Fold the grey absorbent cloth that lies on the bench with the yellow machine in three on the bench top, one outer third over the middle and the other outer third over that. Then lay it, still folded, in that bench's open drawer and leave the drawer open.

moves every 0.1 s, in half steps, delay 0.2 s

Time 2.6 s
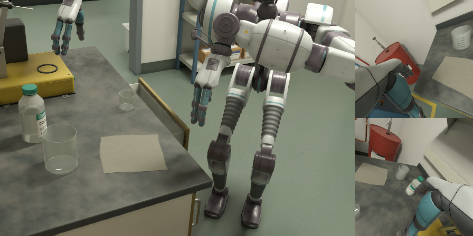C532 R420659623500600501470500405119t521486652i530630654m506630655e481566739 L533674551500600500531500595119t522514652i530370654m506370654e653636549

hold
L498502499500504500500t500497501i500503501m500504500
L495504496500508500500t500493501i500507501m500507500
L490510493500516500500t500490501i500510501m500510500
L485516489500526500500t500490500i500510500m500511500
L483520488499532502500t500490500i500509500m500511500
L481520486499536502500t500490500i500510500m500511500
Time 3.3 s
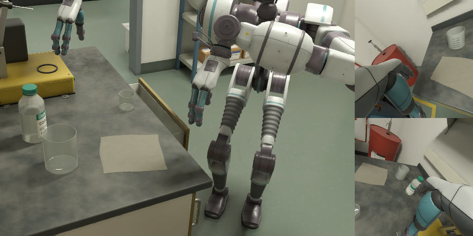C532 R420659623500600500470500405119t521486652i530630654m506630655e481566739 L531676550500600500540500592105t522505653i530380655m506379654e654637549

L480520485499538502500t500489500i500510500m500510500e515522499
L479522487501538503500t500489500i500510500m500510500e515524499
L479520487501538503500t500489500i500510500m500511500e515526499
L480520485499538502500t500490500i500511500m500511500
L480522485499536502500t500501500i500500499m500501500
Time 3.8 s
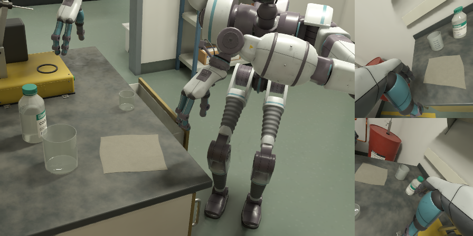C532 R420659623500600500470500405119t521486652i530630654m506630655e481566739 L526681546500600500568500573072t522488653i530396655m506396654e657644548

L480522485501536503500t500493499i500505499m500502499
L480520485501538503500t500501500i500503500m500502500
L479522487501538503500t500497500i500505500m500505500
L479522487501536503500t500499500i500501500m500500501e492522499
L480522485499536502500t500486498i500508499m500503499
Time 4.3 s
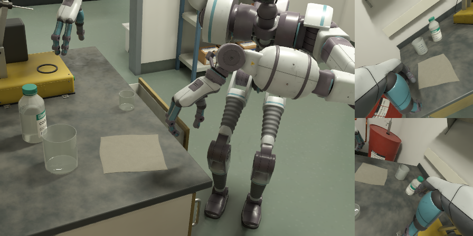C532 R420659623500600500470500405119t521486652i530630654m506630655e481566739 L520687542499600500589501545057t522481653i530405654m506404654e658651548

L478520484499538502500t500499500i500501500m500502500
L477522486499538502500t500501500m500501500
L480522485501536503500t500504501m500500501
L480520485502536501500
L479522487500536500500m500501500
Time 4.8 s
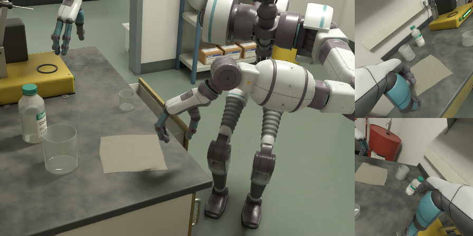C532 R420659623500600500470500405119t521486652i530630654m506630655e481566739 L514692539499600500599501515049t522477653i530408654m506406654e653658548

L479520487499536502500
L479522487500538500500e455518504
L478520484500538500500e452512506
L477520486500536500500
L479522487500536500500
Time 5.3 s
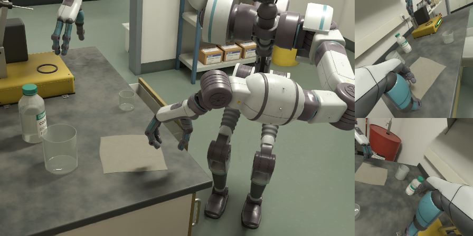C532 R420659623500600500470500405119t521486652i530630654m506630655e481565739 L508698535498600501597502476050t522478653i530407654m506407655e643665548

L481520488498534499500
L483516488498530499500
L486512491500522500500
L491508495500514500500
L496504499500508500500
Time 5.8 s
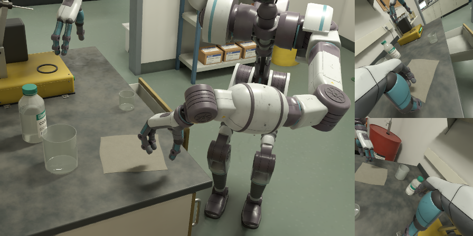C532 R420659623500600500470500405119t521486652i530630654m506630655e481565739 L503703532498600502585503447050t522478653i530407654m506407655e629668551

hold
hold
L502508501498500499500
L506518502
L509530505500502500500
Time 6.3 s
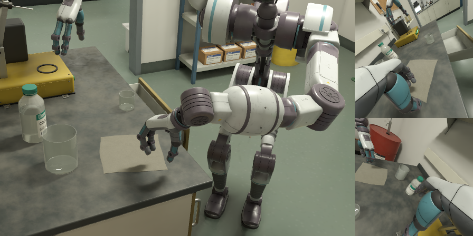C532 R420659623500600500470500405119t521486652i530630654m506630655e481566739 L502704531498600502582503443050t522478653i530407654m506407655e625669552

L510536507e515516499
L508536507500502500500
L505528504
L501522503
L500518500
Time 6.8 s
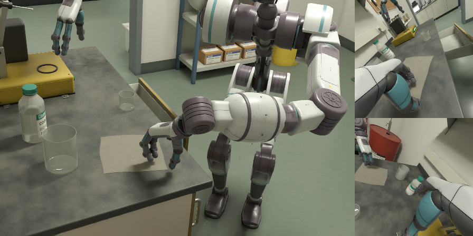C532 R420659623500600500470500405119t521486652i530630654m506630655e481566739 L504712533498600501581503442050t522478653i530407654m506407655e628672552

L498512499
L498510499
Lt499499500
hold
hold
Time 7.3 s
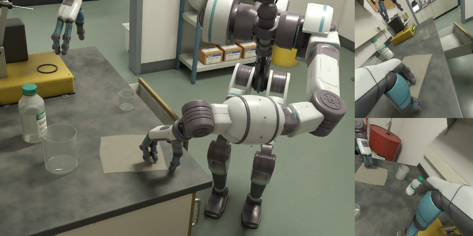C532 R420659623500600500470500405119t521486652i530630654m506630655e481566739 L504714533498600501581502442051t522478653i530407654m506407655e628674552

L497512501t499497500i500502500m500504500
L495514503t499495500i500504500m500505500
L492514504m500505500
L492514504t500494500i500504500m500505500
L492514504i500504500m500505500
L492514504m500505500
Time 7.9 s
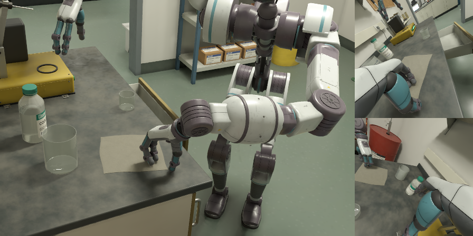C532 R420659623500600500470500405119t521486652i530630654m506630655e481566739 L504714533499600500581501442048t521479653i530410654m506412655e627674552

L491514503i500504501m500505500
L491514503t500492500i500504501m500505500
L492514504i500505500m500505500
L492516504t500492500i500506500m500505500
L492516504t500490500i500506500m500505500
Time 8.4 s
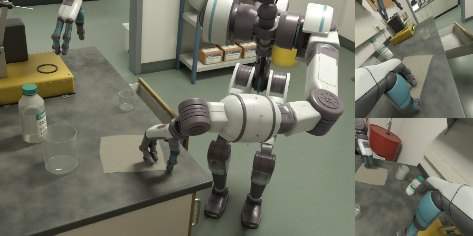C532 R420659623500600500470500405119t521486652i530630654m506630655e481566739 L502714534499600500581501442039t521478654i530417655m506420655e625674552

L492516504t500489499i500506500m500505500
L492516506t501488499i500507500m500505500
L490516505t501488499i500507500m500505500
L491516503i500507500m500505500
L492516504t501490499i500507499m500505499
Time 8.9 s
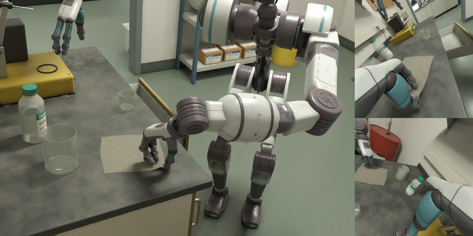C532 R420659623500600500470500405119t521486652i530630654m506630655e481566739 L501714535499600500581501442028t520475654i530426655m506427655e625674553

L492516504t500490499i500507499m500506499
L492516506t501489499i500506500m500505500
Lt501490499i500505500m500504500
Lt501490499m500504500
L497512503501504503500t501489499
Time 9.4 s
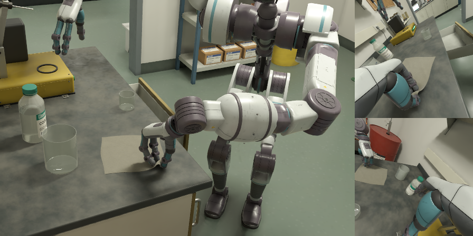C532 R420659623500600500470500405119t521486652i530630654m506630655e481566739 L499714536499600500581501442011t521468654i530436655m506436654e623674553

L496508505497508503500t501489499
L498498508492512504500t501490499e501492498
L499488510489516503500t500492499e499486497
L501480511487520502500t500493499e497482497
L500478513487520500500t500497500e494480498
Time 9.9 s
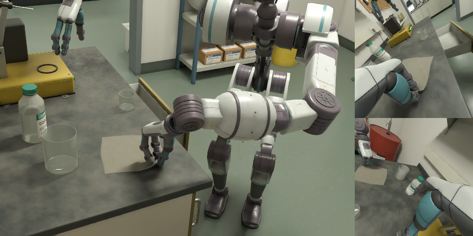C532 R420659623500600500470500405119t521486652i530630654m506630655e481566739 L499714537498600497578500437000t521459654i530440654m506439654e623673553

L502480507491514501500t501487496i500508497m500503498
L501488504494510500500t503476491i499515493m500507496
Lt504467487i498521490m501510495
Lm501508496
L500500500t504468487
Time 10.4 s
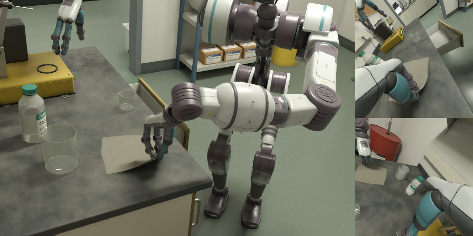C532 R420659623500600500470500405119t521486652i530630654m506630655e481566739 L499709539496599487568493427000t521457654i530440654m506442652e623669552

hold
hold
L499498502498504499500
L500498506494510498500
L500496513487516496500
L501494515482522496500
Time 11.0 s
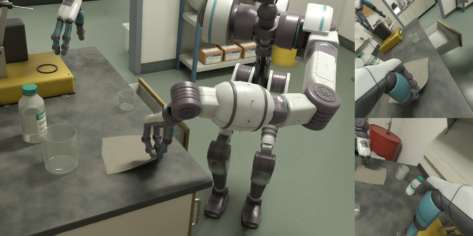C532 R420659623500600500470500405119t521486652i530630654m506630655e481566739 L499709539496599486566492425000t522455653i531439654m506442653e622669553

L503490518478528495500
L502492520479530493500
L500492519479530493500e487470502
L502492521479530493500
L502492521477530493500
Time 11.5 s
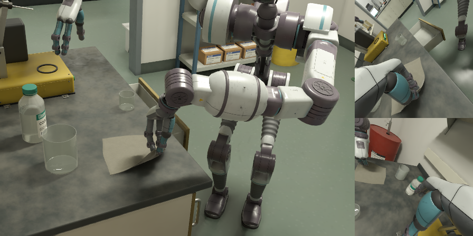C532 R420659623500600500470500405119t521486652i530630654m506630655e481566739 L500707542495596471549477416000t521455653i531439655m506442653e620665553

L503498522478528491500
L502500520477528486500
L502502521477526486500
L501504523478526484500
L502504526480526485500
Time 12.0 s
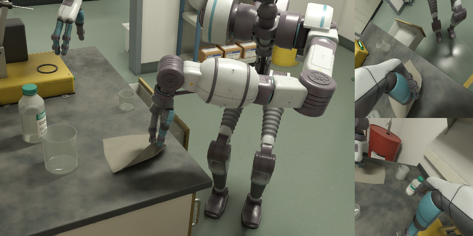C532 R420659623500600500470500405119t521486652i530630654m506630655e481565739 L500706548491587452519454413000t521454653i531439655m506442653e616658553

L502504526480526485500e477470507
L503504524477526486500e481468507
L502508532478526484500e474474510
L501512536478524484500i497521490e471480512
L497514528483518486500e475484511
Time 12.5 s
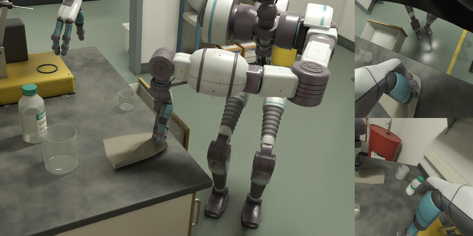C532 R420659623500600500470500405119t521486652i530630654m506630655e481566739 L501707554488577437492436424000t521454653i531439655m506442653e611650555

L496514518490512491500
L497508503
L499508497
hold
hold
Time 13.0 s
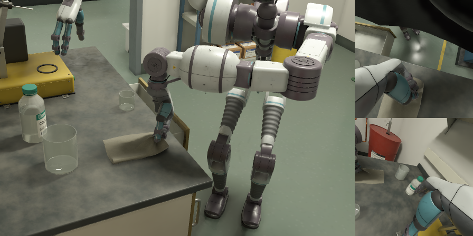C532 R420659623500600500470500405119t521486652i530630654m506630655e481566739 L500710558486570430477429433000t521454653i530438655m506442653e606647557

hold
hold
L500500500
L500500500498500499500
hold
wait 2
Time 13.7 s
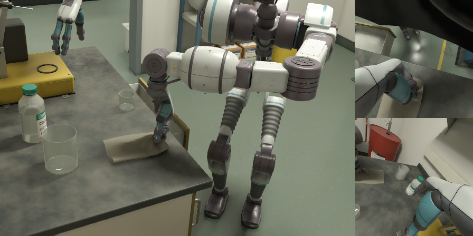C532 R420659623500600500470500405119t521486652i530630654m506630655e481566739 L500710558486570430477429434000t521454653i530438655m506442653e605648558

hold
hold
hold
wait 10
L501500504
L499500508
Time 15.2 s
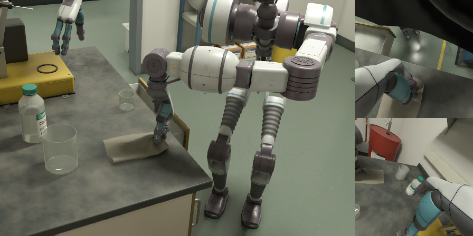C532 R420659623500600500470500405119t521486652i530630654m506630655e481566739 L500710558486570430477429434000t521454653i530438655m506442653e605647558

L500500513
L501500515
L500500513
L499500508
hold
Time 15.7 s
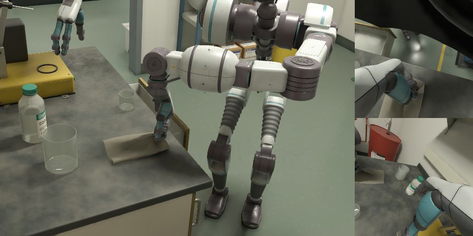C532 R420659623500600500470500405119t521486652i530630654m506630655e481566739 L501710561486570430477429434000t521454653i530438655m506442653e605647558

hold
hold
hold
hold
hold
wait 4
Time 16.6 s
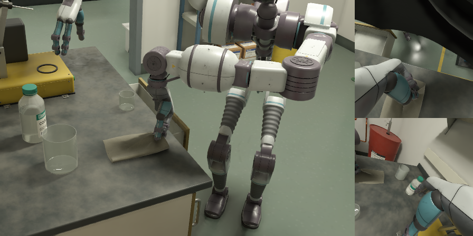C532 R420659623500600500470500405119t521486652i530630654m506630655e481566739 L501710562486570430477429434000t521454653i530438655m506443653e605648558

hold
hold
hold
hold
hold
hold
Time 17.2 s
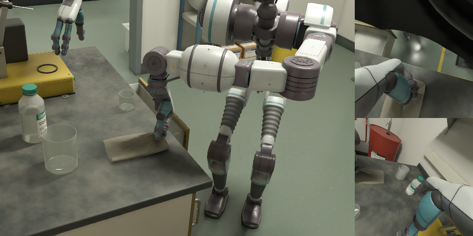C532 R420659623500600500470500405119t521486652i530630654m506630655e481566739 L501710562486570430477429434000t521454653i530438655m506443653e605648558

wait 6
Lt503472489i498519491m501505497
Lt502485494i499506497m500496499
Lt501500499i499492499m500487501
Lt500508501i499486500m499483502
Lt500510501i499485499m500483502
Lt500508501i500490500m500491501
Lt500503500i500497500m500498500
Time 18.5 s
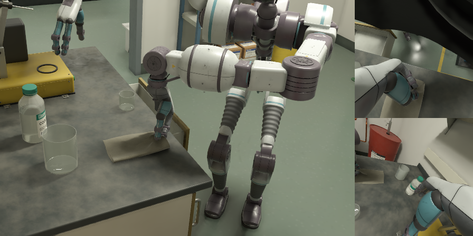C532 R420659623500600500470500405119t521486652i530630654m506630655e481566739 L501710562486570430477429434009t521457653i530428654m506427654e605648558

Li500501501
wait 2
Lt500499500
L500496506t500503500i500497500m500496500
L496484518t500507500i500493500m500493500
L495466530502498501500t500510500i500490500m500490500
L493444534504494501500t500511500i500489500m500489500
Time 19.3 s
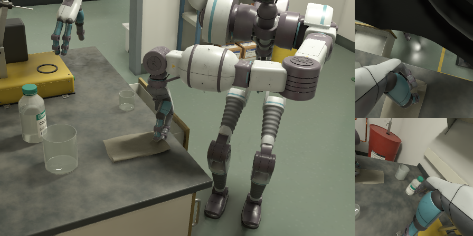C532 R420659623500600500470500405119t521486652i530630654m506630655e481566739 L501710562486570430477429434019t521462653i530422655m506422654e605647558

L493440527507486504500t500509500i500491500m500491500e492474506
L495460517512476508500t500506500e502488501
L498482508516470509500e508506496
L498494499518468510500e512494495
L496496499517468512500e516480495
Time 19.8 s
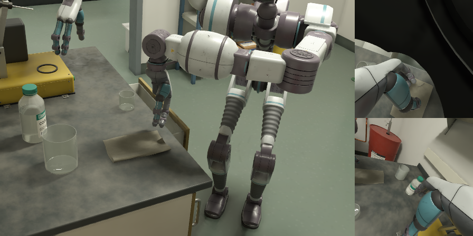C532 R420659623500600500470500405119t521486652i530630654m506630655e481565739 L499698570491573433487432428048t521476653i530408655m506408654e603643559

L498496499515468511500
L499498502515468511500
L500498500517468512500
L501500498517468512500e525516489
L499498497517468512500
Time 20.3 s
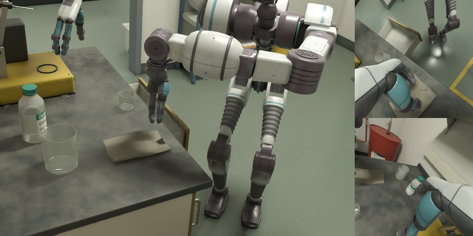C532 R420659623500600500470500405119t521486652i530630654m506630655e481566739 L499697571502582443516444419049t521477653i530407655m506407654e606643557

L497498501517468512500
L499500502517468512500
L501498498515468511500
L501498498515468511500e528514490
L503500499517468512500
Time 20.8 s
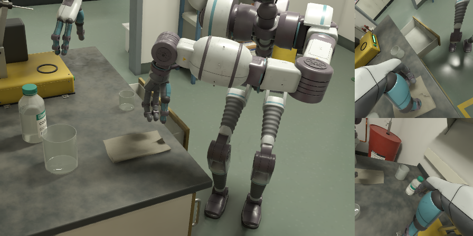C532 R420659623500600500470500405119t521486652i530630654m506630655e481566739 L499697571508591459547460421049t521477653i530407655m506407654e613648555

L500498500517470512500
L500498500515470511500
L500500500515468511500
L502500501517468512500e537518491
L503498499517468512500
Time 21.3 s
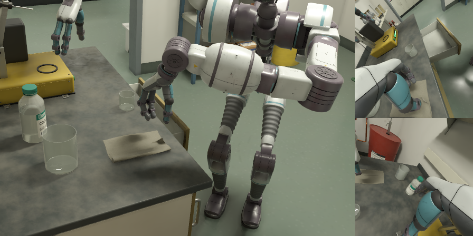C532 R420659623500600500470500405119t521486652i530630654m506630655e481565739 L499697572509596475569476432049t521477653i530407655m506407654e621653552

L503498499515468511500
L502500501515468511500
L502502501513466511500
L502504501510464507500e533502494
L501504503506464506500
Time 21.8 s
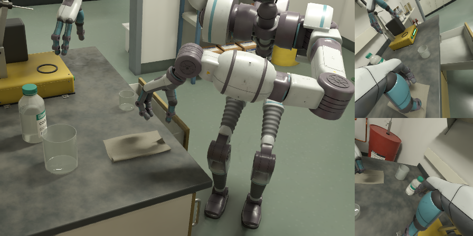C532 R420659623500600500470500405119t521486652i530630654m506630655e481565739 L499696573504600494590494457050t521477653i530407655m506407654e630658550

L501502504503464505500
L500504506501464503500
L501506504499462502500
L501506504499462502500
L501504504499464502500
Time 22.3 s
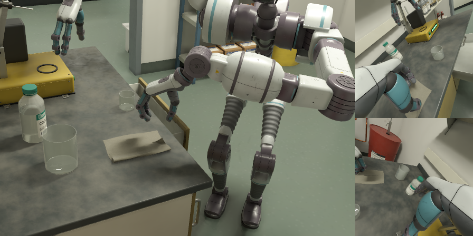C532 R420659623500600500470500405119t521486652i530630654m506630655e481566739 L499697574500600500599500487049t521477653i530407655m506407654e637657549

L501506504500464500500e496482501
L499506504500462500500
L499504504497462501500
L501506504498462499500
L501506504498462499500
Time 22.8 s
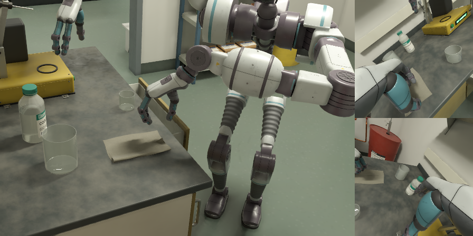C532 R420659623500600500470500405119t521486652i530630654m506630655e481565739 L500699575499600500598501522050t521477653i530407655m506407654e636653549

L501506504498462499500
L498506506500464500500e471490505
L500506506500464500500
L501506504498462499500
L501506504498462499500
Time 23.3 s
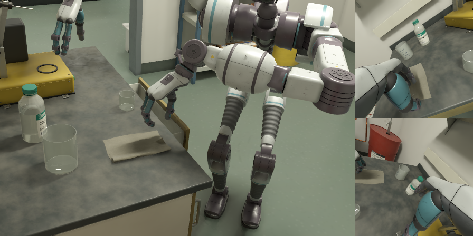C532 R420659623500600500470500405119t521486652i530630654m506630655e481565739 L499700576499600499581502558050t521477653i530407655m506407654e631652550

L499506504498462499500e462492509
L498506506498464499500
L500504506498466499500
L500504506498468499500
L499504502499474497500
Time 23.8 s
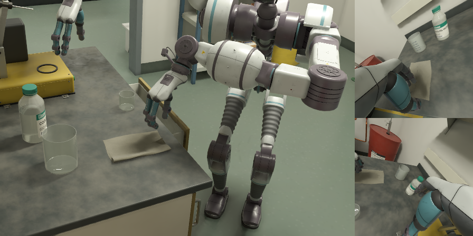C532 R420659623500600501470500405119t521486652i530630654m506630655e481566739 L499702577498600498556502583050t521477653i530407655m506407654e622651552

L499504502501482498500
L499502502500490500500e491494503
hold
L500500500
hold
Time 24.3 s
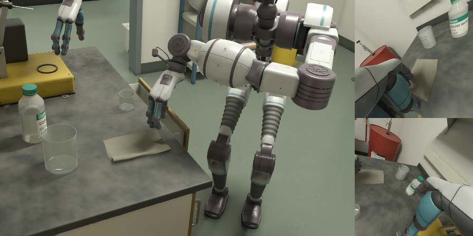C532 R420659623500600500470500405119t521486652i530630654m506630655e481565739 L499703577498600498538502593050t521477653i530407655m506407654e615651554

hold
L497506501
L497512503
L492524504
L488534505
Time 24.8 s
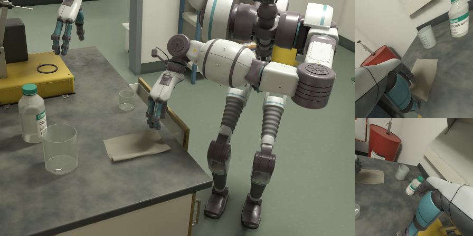C532 R420659623500600500470500405119t521486652i530630654m506630655e481565739 L499703578498600497537503593050t521477653i530407655m506407654e615651554

L488538505
L491536503
L495530503e493510502
L499524502
L500516500500500500500
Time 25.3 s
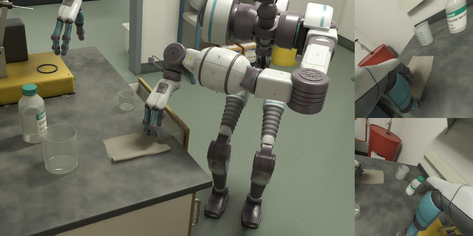C532 R420659623500600500470500405119t521486652i530630654m506630655e481565739 L497713579499600498537503593050t521477653i530407655m506407654e612657555

L500512500
L500512500
L501514498
L501514498
hold
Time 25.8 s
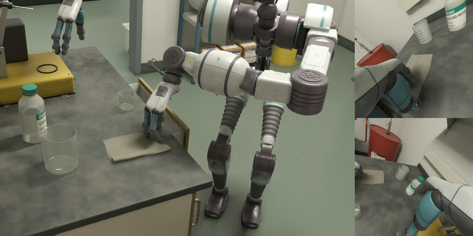C532 R420659623500600500470500405119t521486652i530630654m506630655e481566739 L497715579499600498537502593049t521477653i530407655m506407654e612658555

Lt501501501
hold
Lt501499501i500503500m500501500
L499514497t500495500i500506500m500505500
L497514495i500506500
L498514493i500506500m500505500
L497514491t501494500i500506500m500505500
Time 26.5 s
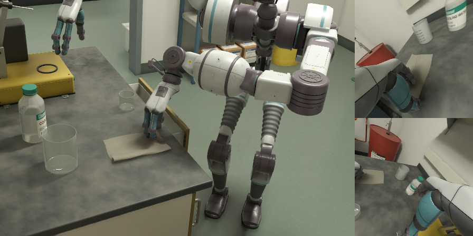C532 R420659623500600500470500405119t521486652i530630654m506630655e481566739 L496715579499600499538501593046t521477653i530411655m506410654e612658555

L497514489i500506500m500505500
L497514489i500507499m500505500
L497516489t501491499i500507499m500505500
L497516489i500506500m500505500
L497514489m500505500
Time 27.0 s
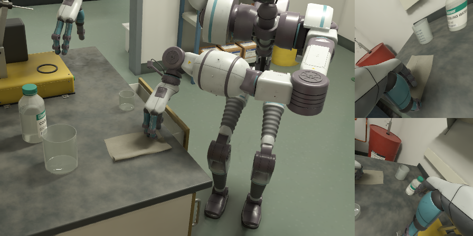C532 R420659623500600500470500405119t521486652i530630654m506630655e481566739 L496715578499600499538501593040t521479654i529420655m506417654e612658555

L497514489i500504500m500505500
L497514489t500491500i500505500m500505500
L497514489i500505500m500505500
L497514489t500490500i500505500m500505500
L497516489t500488499i500505500m500505500
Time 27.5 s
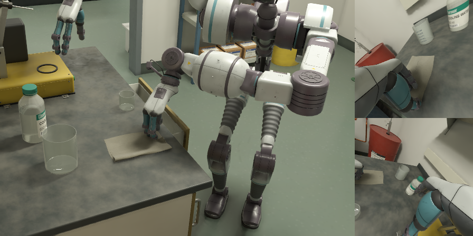C532 R420659623500600500470500405119t521486652i530630654m506630655e481566739 L495715576499600499538501593029t521477654i529429655m506426654e613658555

L497516489t501488499i500505500m500505500
L497516489t501487499i500506500m500505500
L497516489t501488499i500506499m500505500
L497516489t501488499m500505500
Lt501488499m500505500
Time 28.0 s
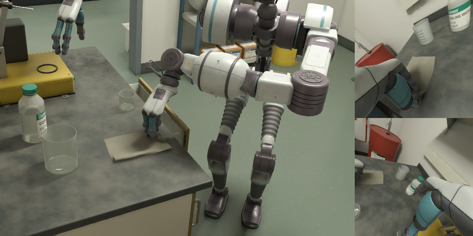C532 R420659624500600500470500405119t521486652i530630654m506630655e481566739 L495714574499600500538501593015t521471654i529436655m506433655e613658555

L498516493496498501500t501488499m500504500
L501512492497496501500t501488499
L501508490499492502500t501489499e500498500
L504500489505486506500t500490499e504500499
L505490491508482509500t500491499
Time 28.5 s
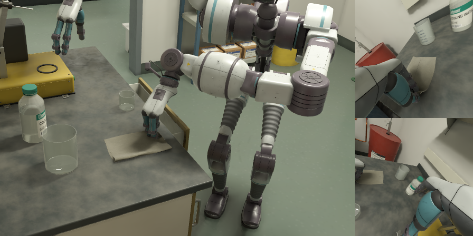C532 R420659623500600500470500405119t521486652i530630654m506630655e481566739 L494715573498600500536501593001t521461654i529440654m506440655e613659555

L507480492510480509500t500491499
L507476492510480507500t501491498i500504499m500502499
L504482493507486504500t502480493i499513495m501505497
L501490496505492504500t503470488i499521491m501509495
L501496498t504467486i499523490m501510495
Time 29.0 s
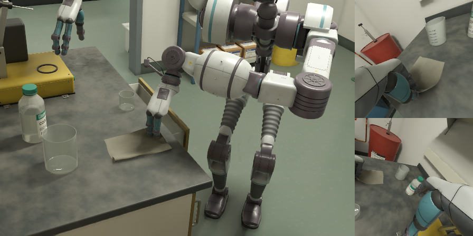C532 R420659623500600500470500405119t521486652i530630654m506630655e481565739 L495710571491599507520495598000t521455654i530437655m506440655e615660554

L501500498500498500500
L500500500m501509495
Lt505466486
hold
hold
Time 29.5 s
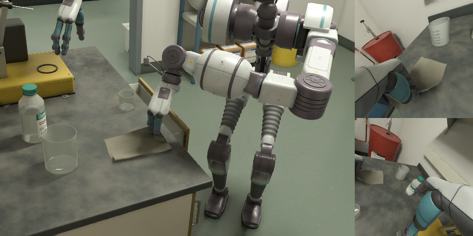C532 R420659623500600500470500405119t521486652i530630654m506630655e481565739 L496710571490599508517493598000t520455654i529438655m507441654e615661554

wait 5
L503500499504496501500
L504498495506492502500
L506496487510486503500
L509494484515480505500
L512494483519474506500e514514496
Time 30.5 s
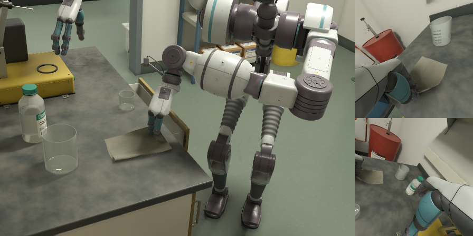C532 R420659623500600500470500405119t521486652i530630654m506630655e481565739 L496710570489599510515491599000t520455654i529438655m508441655e615661554

L512494481519472506500
L513492479519472506500
L513492479521472507500e518500495
L512494481521472507500e519480493
L512494481521474507500e516490495
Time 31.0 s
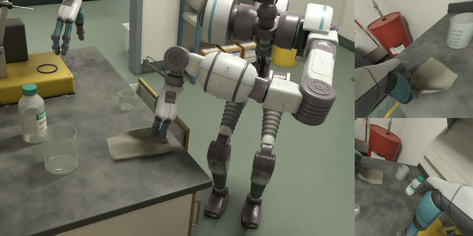C532 R420659623500600500470500405119t521486652i530630654m506630655e481566739 L498707566479595523493475597000t520455654i529438655m508441655e619666553

L513498479522474505500e516508497
L514500477523474501500e516500497
L512502476525476502500e516486495
L514502477525476502500e518498495
L516502478525474500500e513512498
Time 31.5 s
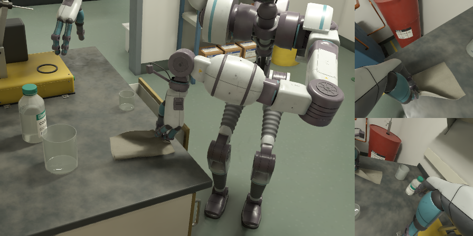C532 R420659623500600500470500405119t521486652i530630654m506630655e481565739 L501706561468588535471456585000t520455654i529439654m508441655e624664552

L514504477525474500500
L514506475525476502500
L517508472523478501500
L519508466523478499500e520500496
L520508462521482498500e521482494
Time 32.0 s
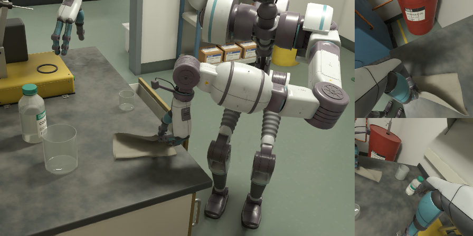C532 R420659623500600500470500405119t521486652i530630654m506630655e481565739 L505707555457578546454438563000t520455654i529439654m508441655e628667551

L515508471515488499500e514490496
L505508485509492499500e506502500
L499510497504496499500
L497506501
hold
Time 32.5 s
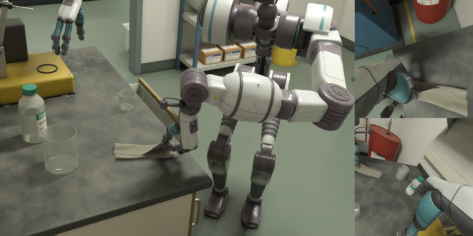C532 R420659623500600500470500405119t521486652i530630654m506630655e481566739 L508709548451571551445429545000t520455654i529439654m508440655e632667550

hold
hold
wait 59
Lt504474490i500513495m499504496
Lt503491496i501496500m498492499
Lt502504499i500487501m499489499
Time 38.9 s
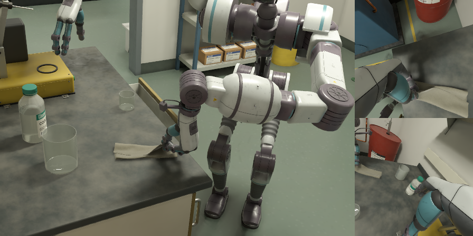C532 R420659623500600500470500405119t521486652i530630654m506630655e481566739 L508709548451570551445429544000t520455654i529439654m508440655e631667550

Lt502507499i500483501m499486500
Lt502509500i500484498m500488501
Lt500505501i500493499m500493501
Lt500501501
hold
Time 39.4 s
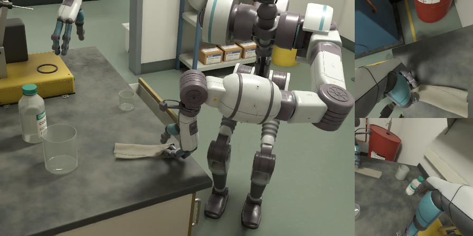C532 R420659623500600500470500405119t521486652i530630654m506630655e481566739 L508709548451570551445429544018t522461653i530422654m506424654e631667550

Li500501500
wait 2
R508502494500494500500t500503501i500497501m500497500 L502496494t500503499i500497500m500497500
R519506485500488500500t500506501i500494501m500493500 L506488487t500506499i500494500m500494500
R532512472500480500500t500509501i500491501m500491500 L509476480t500509500i500491500m500491500
R544516461500472500500t500510500i500490500m500490500 L512466476t500511500i500490500m500489500
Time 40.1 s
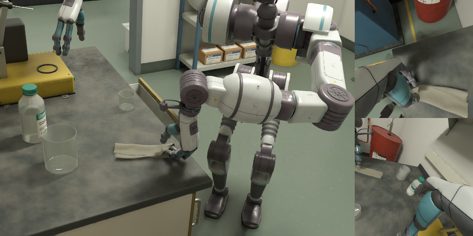C532 R421659622500600500473500404119t521488652i530628654m506628654e480566739 L508709547451570551445429544021t522463653i530421654m506421654e632667550

R552518456500466500500t500510500i500490500m500490500 L511458478t500510500i500490500m500490500
R557520453500464500500t500510500i500490500m500489500e448546492 L514456483498500499500
R557522453500462500500t500511500i500490500m500489500 L518460489493502496500
R557520453501462498500t500511500i500490500m500489500 L525468493490506493500
R557520453501462498500t500511500i500490500m500489500 L530478497488508492500e518464495
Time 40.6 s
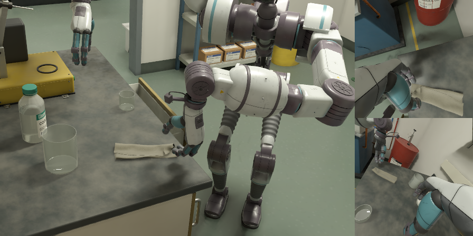C532 R434664611499600501502501400087t522504653i530611655m506612654e471574738 L512699542451571551444430545048t522476653i530407654m506407654e633662550

R558520451500464500500t500511500i500489500m500489500 L534482498486508491500e525450495
R558520451498464499500t500499500i500500499m500499500 L538482499485510489500e524440497
R558518451499464497500t500507499i500496499m500498499 L539480502483510488500e521444498
R557520453501462498500t500499500i500498500m500498500 L537484501483510488500e521446500
R557520453500462500500t500503500i500495500m500495500 L538486499485508489500e522436503
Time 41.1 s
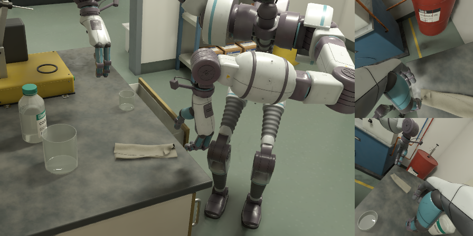C532 R450669598499600501536501407063t521516653i530599654m506599655e458585729 L521693541461581544443442558049t522477653i530407654m506407654e638651548

R558520451498464499500t500502500i500499500m500500501 L538484499485508489500e520442504
R559520452499464497500t501516498i500492499m500497499 L539482502483510488500e518460504
R558520451501464498500t500501500i500499500m500499500 L537482501483510488500e519452506
R558520451501464498500t500500501 L537486501485510489500e520442509
R558518451498462499500t499495501e491508457 L537484501485510489500e520446510
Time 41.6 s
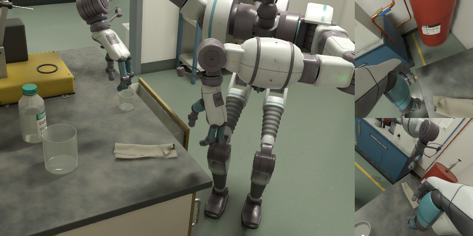C532 R464674586498600501564502423052t522523653i530594654m506596654e449594713 L531690541472590534443456570049t522477653i530407654m506407654e645637549

R557520453498462499500t500498500m500499500e499506418 L539484502483508488500e518458508
R557520453501462498500e504500409 L537482501483508488500e517452512
R558520449501464498500e508502408 L538486499485510489500e518440516
R558520451500464500500e511506411 L537486501485510489500e517448514
R559522454500464500500 L539484504483508488500e517464512
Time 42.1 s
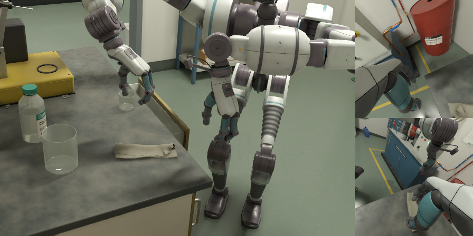C532 R481680572498600501588502453052t521522653i530594654m506594654e448595690 L543686540485597519446476581049t522477653i530407654m506407654e650623552

R560526450500464500500 L537484501485508489500e518472510
R563536447500464500500 L535488501487508489500
R564552445498466499500 L529490501488508492500
R561564448498470499500 L523494501490506493500
R554564456500476500500e520536418 L515496500494502494500
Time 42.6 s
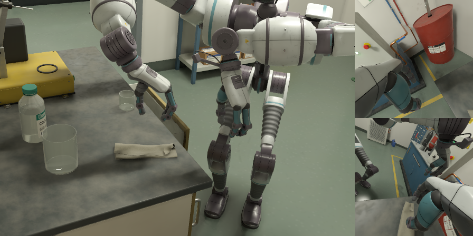C532 R497687558498600501599502486052t521522653i530594654m506594654e453597664 L553682540496600505452493587049t522477653i530407654m506407654e656613555

R545554464500482500500e507548437 L508496501495502496500
R531540476498488499500e501544456 L506496502
R518526485499494497500e497534476
R509510492e496518492 L502498501498500499500
R503502499e497510497
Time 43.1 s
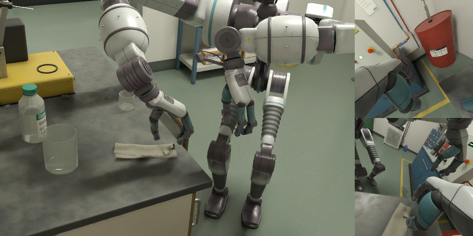C532 R509702548498600500600502504052t521522653i530594654m506594654e457607643 L557681540499600500454499589049t522477653i530407654m506407654e658610556

hold
hold
R500500500
hold
R499502502499498502500
R499508504 L502500501
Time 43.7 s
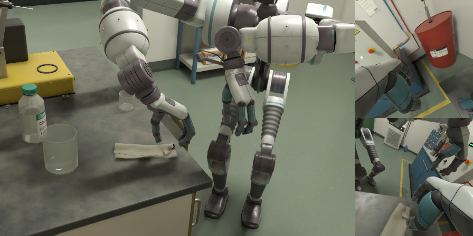C532 R510703547499600500600501504052t521522653i530594654m506594654e456609642 L557681540500600500454500589049t522477653i530407654m506407654e658610556

R500518506500498500500
R499528510500496500500
R498534512500496500500
R498538512500496500500
R499534508
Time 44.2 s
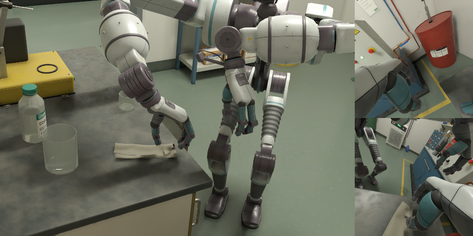C532 R510707549498600500600502507052t521522653i530594654m506594654e456610642 L557681540500600500454500589049t522477653i530407654m506407654e658610556

R501526504500498500500
R499518502
R500514500
R500510500
R500508500
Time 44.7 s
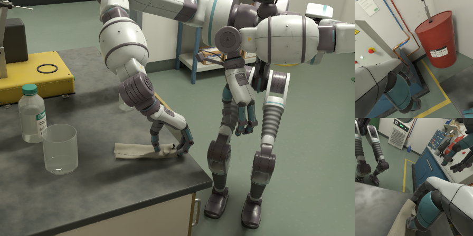C532 R510714551498600500600502509052t521522653i530594654m506594654e455613641 L557681540500600500454500589049t522477653i530407654m506407654e658610556

hold
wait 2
R496508499t500504500i500498500m500497500
R494510500t500505500i500496500m500495500
R492510499
R492510499t500504500m500495500
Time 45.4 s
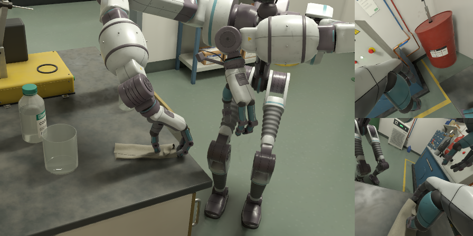C532 R509715551498600500600502509050t521523653i530594654m506592654e455614640 L557681540500600499454500589049t522477653i530407654m506407654e658610556

R490510499t500504500i500496500m500495500
R490510499m500495500
R492510499t500503500i500496500m500495500
R491510501t500503500i500496500m500495500
R489510501i500496500m500495500
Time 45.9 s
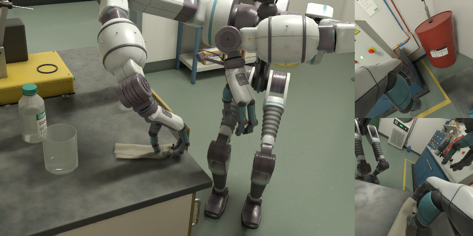C532 R508715550498600500600502509038t522529653i530591654m506584654e455614641 L557681540499600499454500589049t522477653i530407654m506407654e658610556

R490510499t500502500i500496500m500495500
R490512499t500502500i500495500m500495500
R490512499t500502501m500495500e496510501
R487512500t500502501i500495500m500495500
R487512500t500503501i500494500m500495500
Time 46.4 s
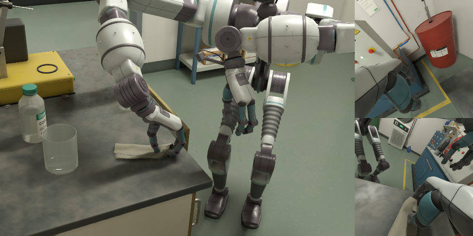C532 R506715550499600500600501509029t522534653i530589655m506577654e455615641 L557681540499600499454500589049t522477653i530407654m506407654e658610556

R490512499t500503500i500494500m500495500
R490512499t500503500i500494500m500495500
R490512499t500503500i500493500m500495500
R490512499t500503501i500493500m500495500
Rt500503500i500492499m500495500
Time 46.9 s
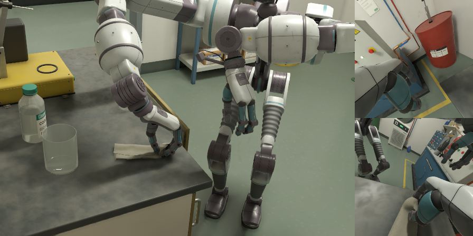C532 R504715550499600500600501509016t522540653i530584655m506569655e454616642 L557681540499600499454500589049t522477653i530407654m506407654e658610556

R494512500t500504500i500491499m500494500
R494506500t500505500i500492499
R496496499i500494499
R494478498t500504500i500495500
R494462500t500506500i500496500
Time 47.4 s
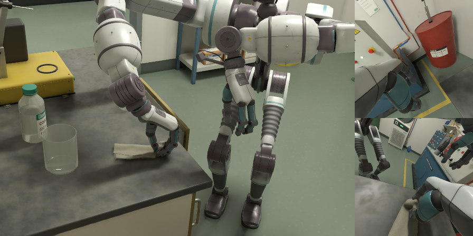C532 R503715550498600500600502509002t522546653i530573655m506563656e454616642 L557681540500600500454500589049t522477653i530407654m506407654e658610556

R494448500t499507499i500495500
R492442499t499506499i500494500
R486438498t499502499i500494500e499482516
R482436498i500492499
R477432499t500511497i500493497m500495497
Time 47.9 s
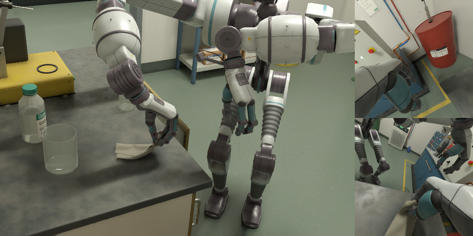C532 R501703550498600500600502509000t522547654i530568656m506564656e454611645 L557681540500600500454500589049t522477653i530407654m506407654e658610556

R473426498t502523493i499487495m501492496
R472424497t503534487i499481491m501489494
R470422497t504536485i499478490m501488493e503482511
R468424496
R468426496
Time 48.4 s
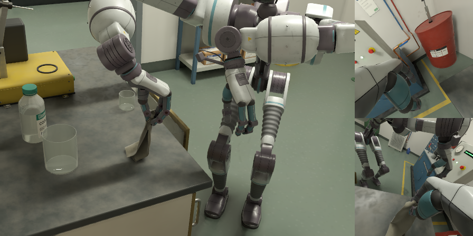C532 R494683549498600499600502509000t522548654i531567656m506563656e455604649 L557681540500600500454500589049t522477653i530407654m506407654e658610556

R473436498
R478448497
R484462497
R490478499
R496490501
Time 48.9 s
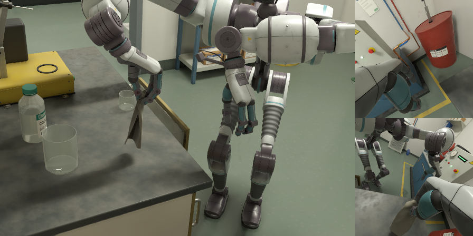C532 R487665549498600499600502509000t520548654i525568655m504562655e456600651 L557681540500600500454500589049t522477653i530407654m506407654e658610556

R498496499
L500500500
hold
hold
hold
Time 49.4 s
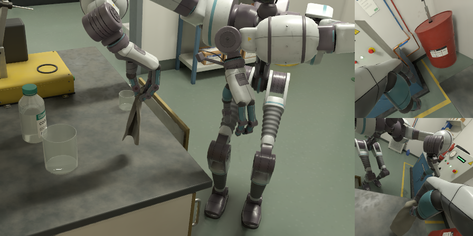C532 R486663549498600500600502509000t520548654i525568655m504562655e457599651 L557681540500600500454500589049t522477653i530407654m506407654e658610556

hold
hold
hold
hold
hold
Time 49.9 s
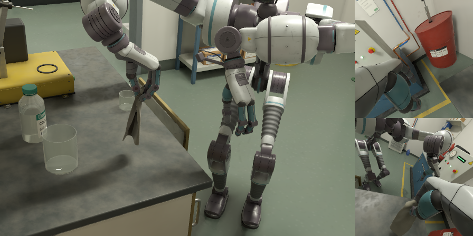C532 R486663549498600500600502509000t520548654i525568655m504562655e457599651 L557681540500600500454500589049t522477653i530407654m506407654e658610556

hold
hold
hold
R501498517
R502496539501502498500
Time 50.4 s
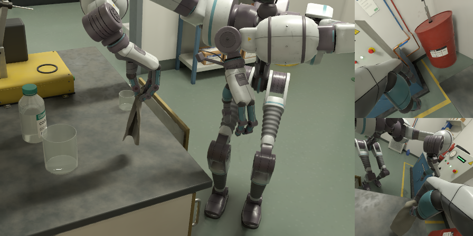C532 R486663549498600500600502509000t520548654i525568655m504562655e457599651 L557681540500600500454500589049t522477653i530407654m506407654e658610556

R504492566501504498500e467504569
R506490588500504500500 L499498502
R508488601500504500500
R508488607501504498500
R508490607501506496500e463524608
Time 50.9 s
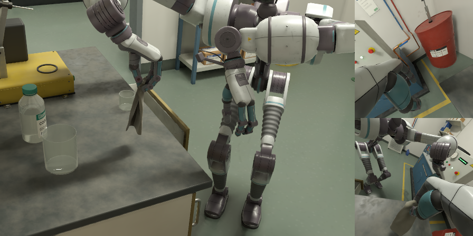C532 R487662564498600500600502506000t520548654i525568655m504562655e451598665 L557681540500600500454500589049t522477653i530407654m506407654e658610556

R505490609501506496500e466534607
R503490608503506499500e470542606
R503490610503506499500e473554605
R501492609503506499500e474568601
R497492608503506499500
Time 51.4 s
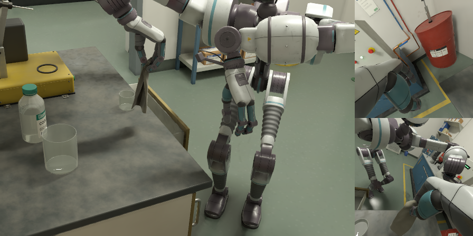C532 R489659593499600499600501501000t520548654i525568655m504562655e442605695 L557681540500600500454500589049t522477653i530407654m506407654e658610556

R493496609503506499500
R491496608503508499500
R486498609503510499500
R484500608503510499500
R482502608504508499500
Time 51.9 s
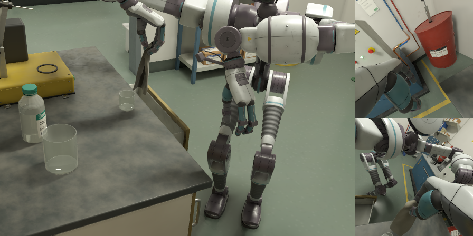C532 R488657623499600499600501494000t520548654i525568655m504562655e436630721 L557681540499600500454500589049t522477653i530407654m506407654e658610556

R479502607504508499500e512652527
R477502606504510499500
R476504602504512499500
R479504579504508499500e522578516
R484504556504506499500e517536524
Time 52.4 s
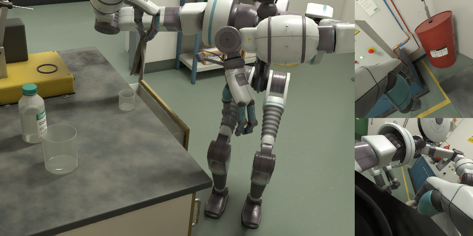C532 R483658652500600498599500484000t520548654i525568655m504562655e438674732 L557681540499600500454500589049t522477653i530407654m506407654e658610556

R487502542e513512531
R487500540504504501500e514498542
R489500541504504501500e516490555
R489502543502504501500e520486561
R489502543502506501500e524486564
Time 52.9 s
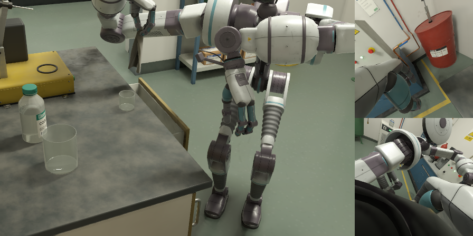C532 R479658666500600499598500479000t520548654i525568655m504562655e444686739 L557681540499600500454500589049t522477653i530407654m506407654e658610556

R489502543502506501500e526486565
R489502541500504500500e527486561
R489502541500504500500e530486564
R487502546502506501500e535478568
R486502552502506501500e541476574
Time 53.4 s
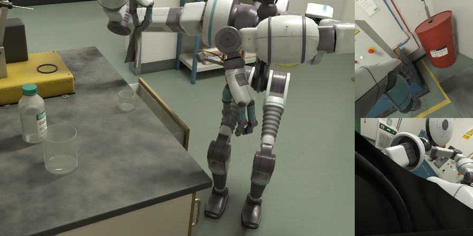C532 R476659677500600499597500475000t520548654i525568655m504562655e450683756 L557681540499600500454500589049t522477653i530407654m506407654e658610556

R485502554500506500500e547474576
R487502555500506500500e552472575
R484502562500508500500e564462583
R481504572502508501500e577456594
R478506583502510501500t505535485e589446596
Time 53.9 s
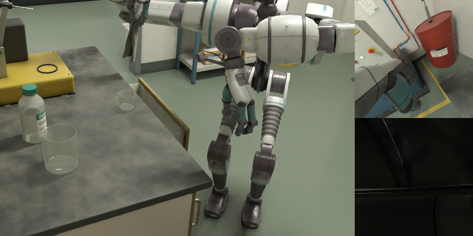C532 R472660692500600499595499469000t520548654i525568655m504562655e462677776 L557681540499600500454500589049t522477653i530407654m506407654e658610556

R477504593499510502500e604438594
R474506601499512502500e618434592
R474514603502514501500e619432580
R474526601502516501500e610452562
R474540595502518501500e600476549
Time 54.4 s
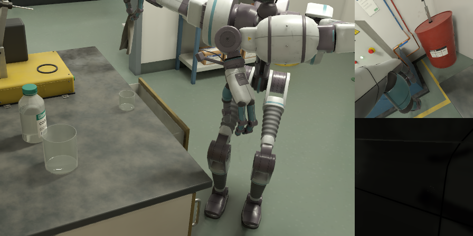C532 R467661713500600499592500461000t520548654i525568655m504562655e489662801 L557681540499600500454500589049t522477653i530407654m506407654e658610556

R476556587502520501500e585502536
R480570577502522501500e586492532
R482582563501524503500e578494525 L500500500
R488592551501524503500
R489598541499524502500
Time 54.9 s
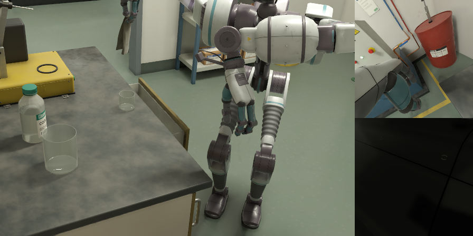C532 R461673739501600500584499445000t520548654i525567655m504562655e516655814 L557681540500600500454500589049t522477653i530407654m506407654e658610556

R489602534499524502500
R492602533500524500500e543556503
R495600530502526501500e542556501
R494598525501526503500
R495596523501524503500
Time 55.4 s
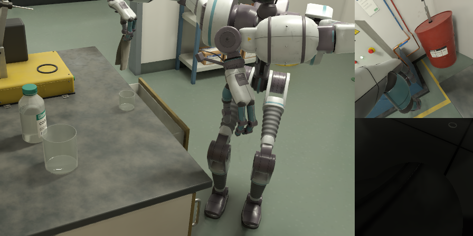C532 R458703751501600500568499426000t520548654i525567655m504563655e530666817 L557681540500600500454500589049t522477653i530407654m506407654e658610556

R496596520499524502500
R496594513499522502500e533552494 Le501500498
R499590508500518500500e528550492
R502588501500514500500e522546490
R504584495501508503500e516540490
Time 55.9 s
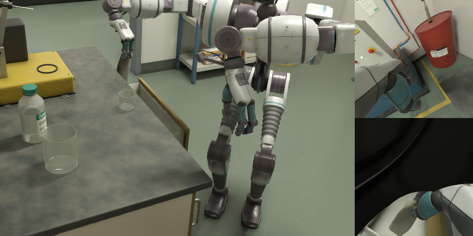C532 R456729756501600500550499413000t519548654i525567655m504563655e541679816 L557681540499600499454500589049t522477653i530407654m506407654e658611556

R506580489e514540490
R508578488
R509576484
R511572478
R515566471e507540485
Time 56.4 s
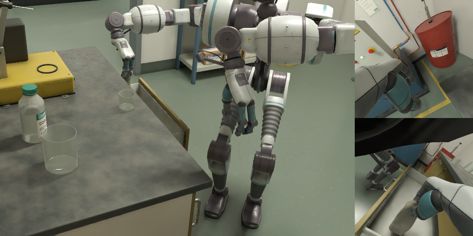C532 R457750755500600500546500411000t519548654i525567655m504563655e544691813 L557681540500600500454500589049t522477653i530407654m506407654e658611556

R517562466
R518558462
R520554462
R521552461
R521550461
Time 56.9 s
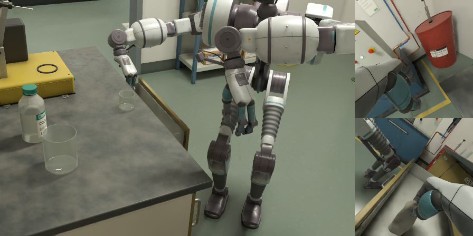C532 R462769746500600500546500411000t519548654i525567655m504563655e546700810 L557681540500600500454500589049t522477653i530407654m506407654e658611556

R522546459
R522542459e509534484
R522540459
R522540457
R522542457
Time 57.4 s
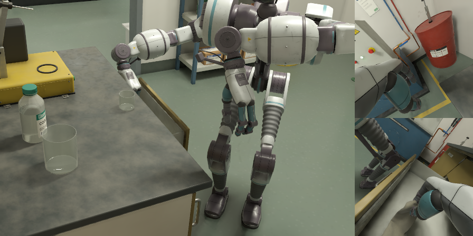C532 R468782735500600500546500411000t519548654i525567655m504563655e548708806 L557681540500600500454500589049t522477653i530407654m506407654e658611556

R522540459
R520536462
R517534468
R515530471
R515526473
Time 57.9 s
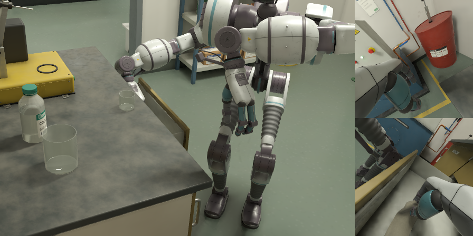C532 R473793724500600500546501411000t519548654i525567655m504563655e549715802 L557681540500600500454500589049t522477653i530407654m506407654e658611556

R512526476e507522485
R511524478
R510522480
R509516484
R506512489
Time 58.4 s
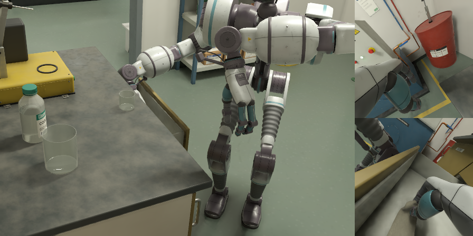C532 R477801717500600500546500411000t519548654i525567655m504563655e550720799 L557681540500600500454500589049t522477653i530407654m506407654e658611556

R504508493
hold
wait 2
Rt505532486i503478490m502489494
Rt504518493i503489495m502498497
Rt502498498i503509500m501511499
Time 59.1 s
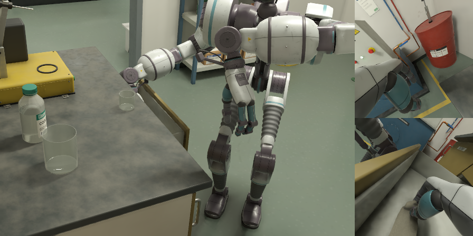C532 R478803715500600500546500411000t519548654i525567655m504563655e550722798 L557681540500600500454500589049t522477653i530407654m506407654e658611556

Rt500488499i501513499m501516499
Rt500485500i501512500m501516500
Ri501507500
Rt500496500i500502500m500503500
hold
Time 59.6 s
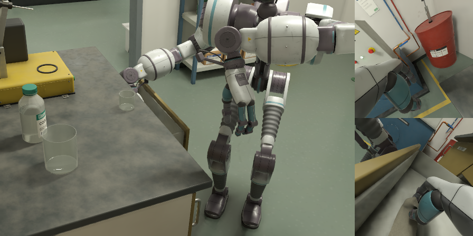C532 R478803715500600500546500411019t521539653i529579655m505578654e550722798 L557681540500600500454500589049t522477653i530407654m506407654e658611556

Ri500499500m500499500
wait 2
R501492498t500497500i500504500m500503500
R501482496t500493500i500507500m500507500
R502468494t500490500i500510500m500510500
R504456493t500490500i500509500m500510500
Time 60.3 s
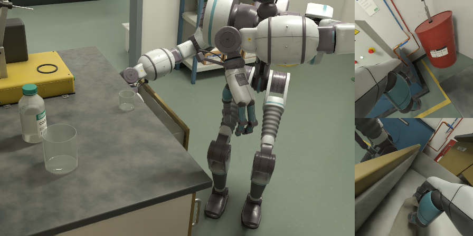C532 R478803715500600500546500411025t521535653i530580655m506581654e550722798 L557681540500600500454500589049t522477653i530407654m506407654e658611556

R506442489i500506500m500506500
R506430489e498482512
R506416489
R506408489
R506402489
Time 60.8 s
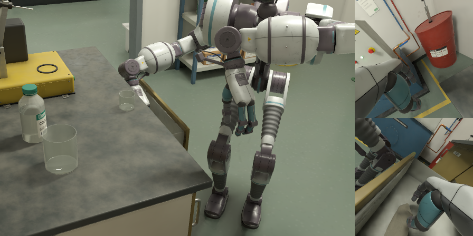C532 R479789712499600500546501411050t521523653i530593655m506593654e549718801 L557681540500600500454500589049t522477653i530407654m506407654e658611556

R506400489e486470517
R506400489499500497500e483472514
R506400489e479470514
R506400489e475470513
R506402489
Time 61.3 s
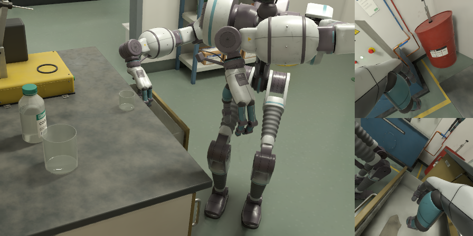C532 R481762709499600500545500411050t521523653i530593655m506593654e546709806 L557681540500600500454500589049t522477653i530407654m506407654e658611556

R505414491
R504430495
R501452496
R499470496
R499486497
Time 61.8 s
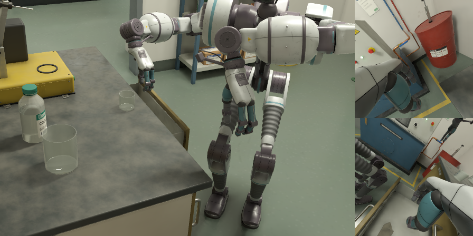C532 R482739707500600500545500411050t521523653i530593655m506593654e540701809 L557681540500600500454500589049t522477653i530407654m506407654e658611556

R500496500
hold
hold
hold
hold
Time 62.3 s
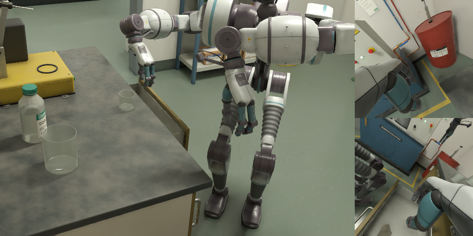C532 R482734706500600500545500411050t521523653i530593655m506593654e538699809 L557681540500600500454500589049t522477653i530407654m506407654e658611556

hold
hold
hold
hold
hold
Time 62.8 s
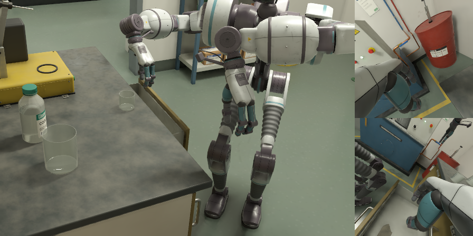C532 R482734707500600500545500411050t521523653i530593655m506593654e538699809 L557681540500600500454500589049t522477653i530407654m506407654e658611556

done
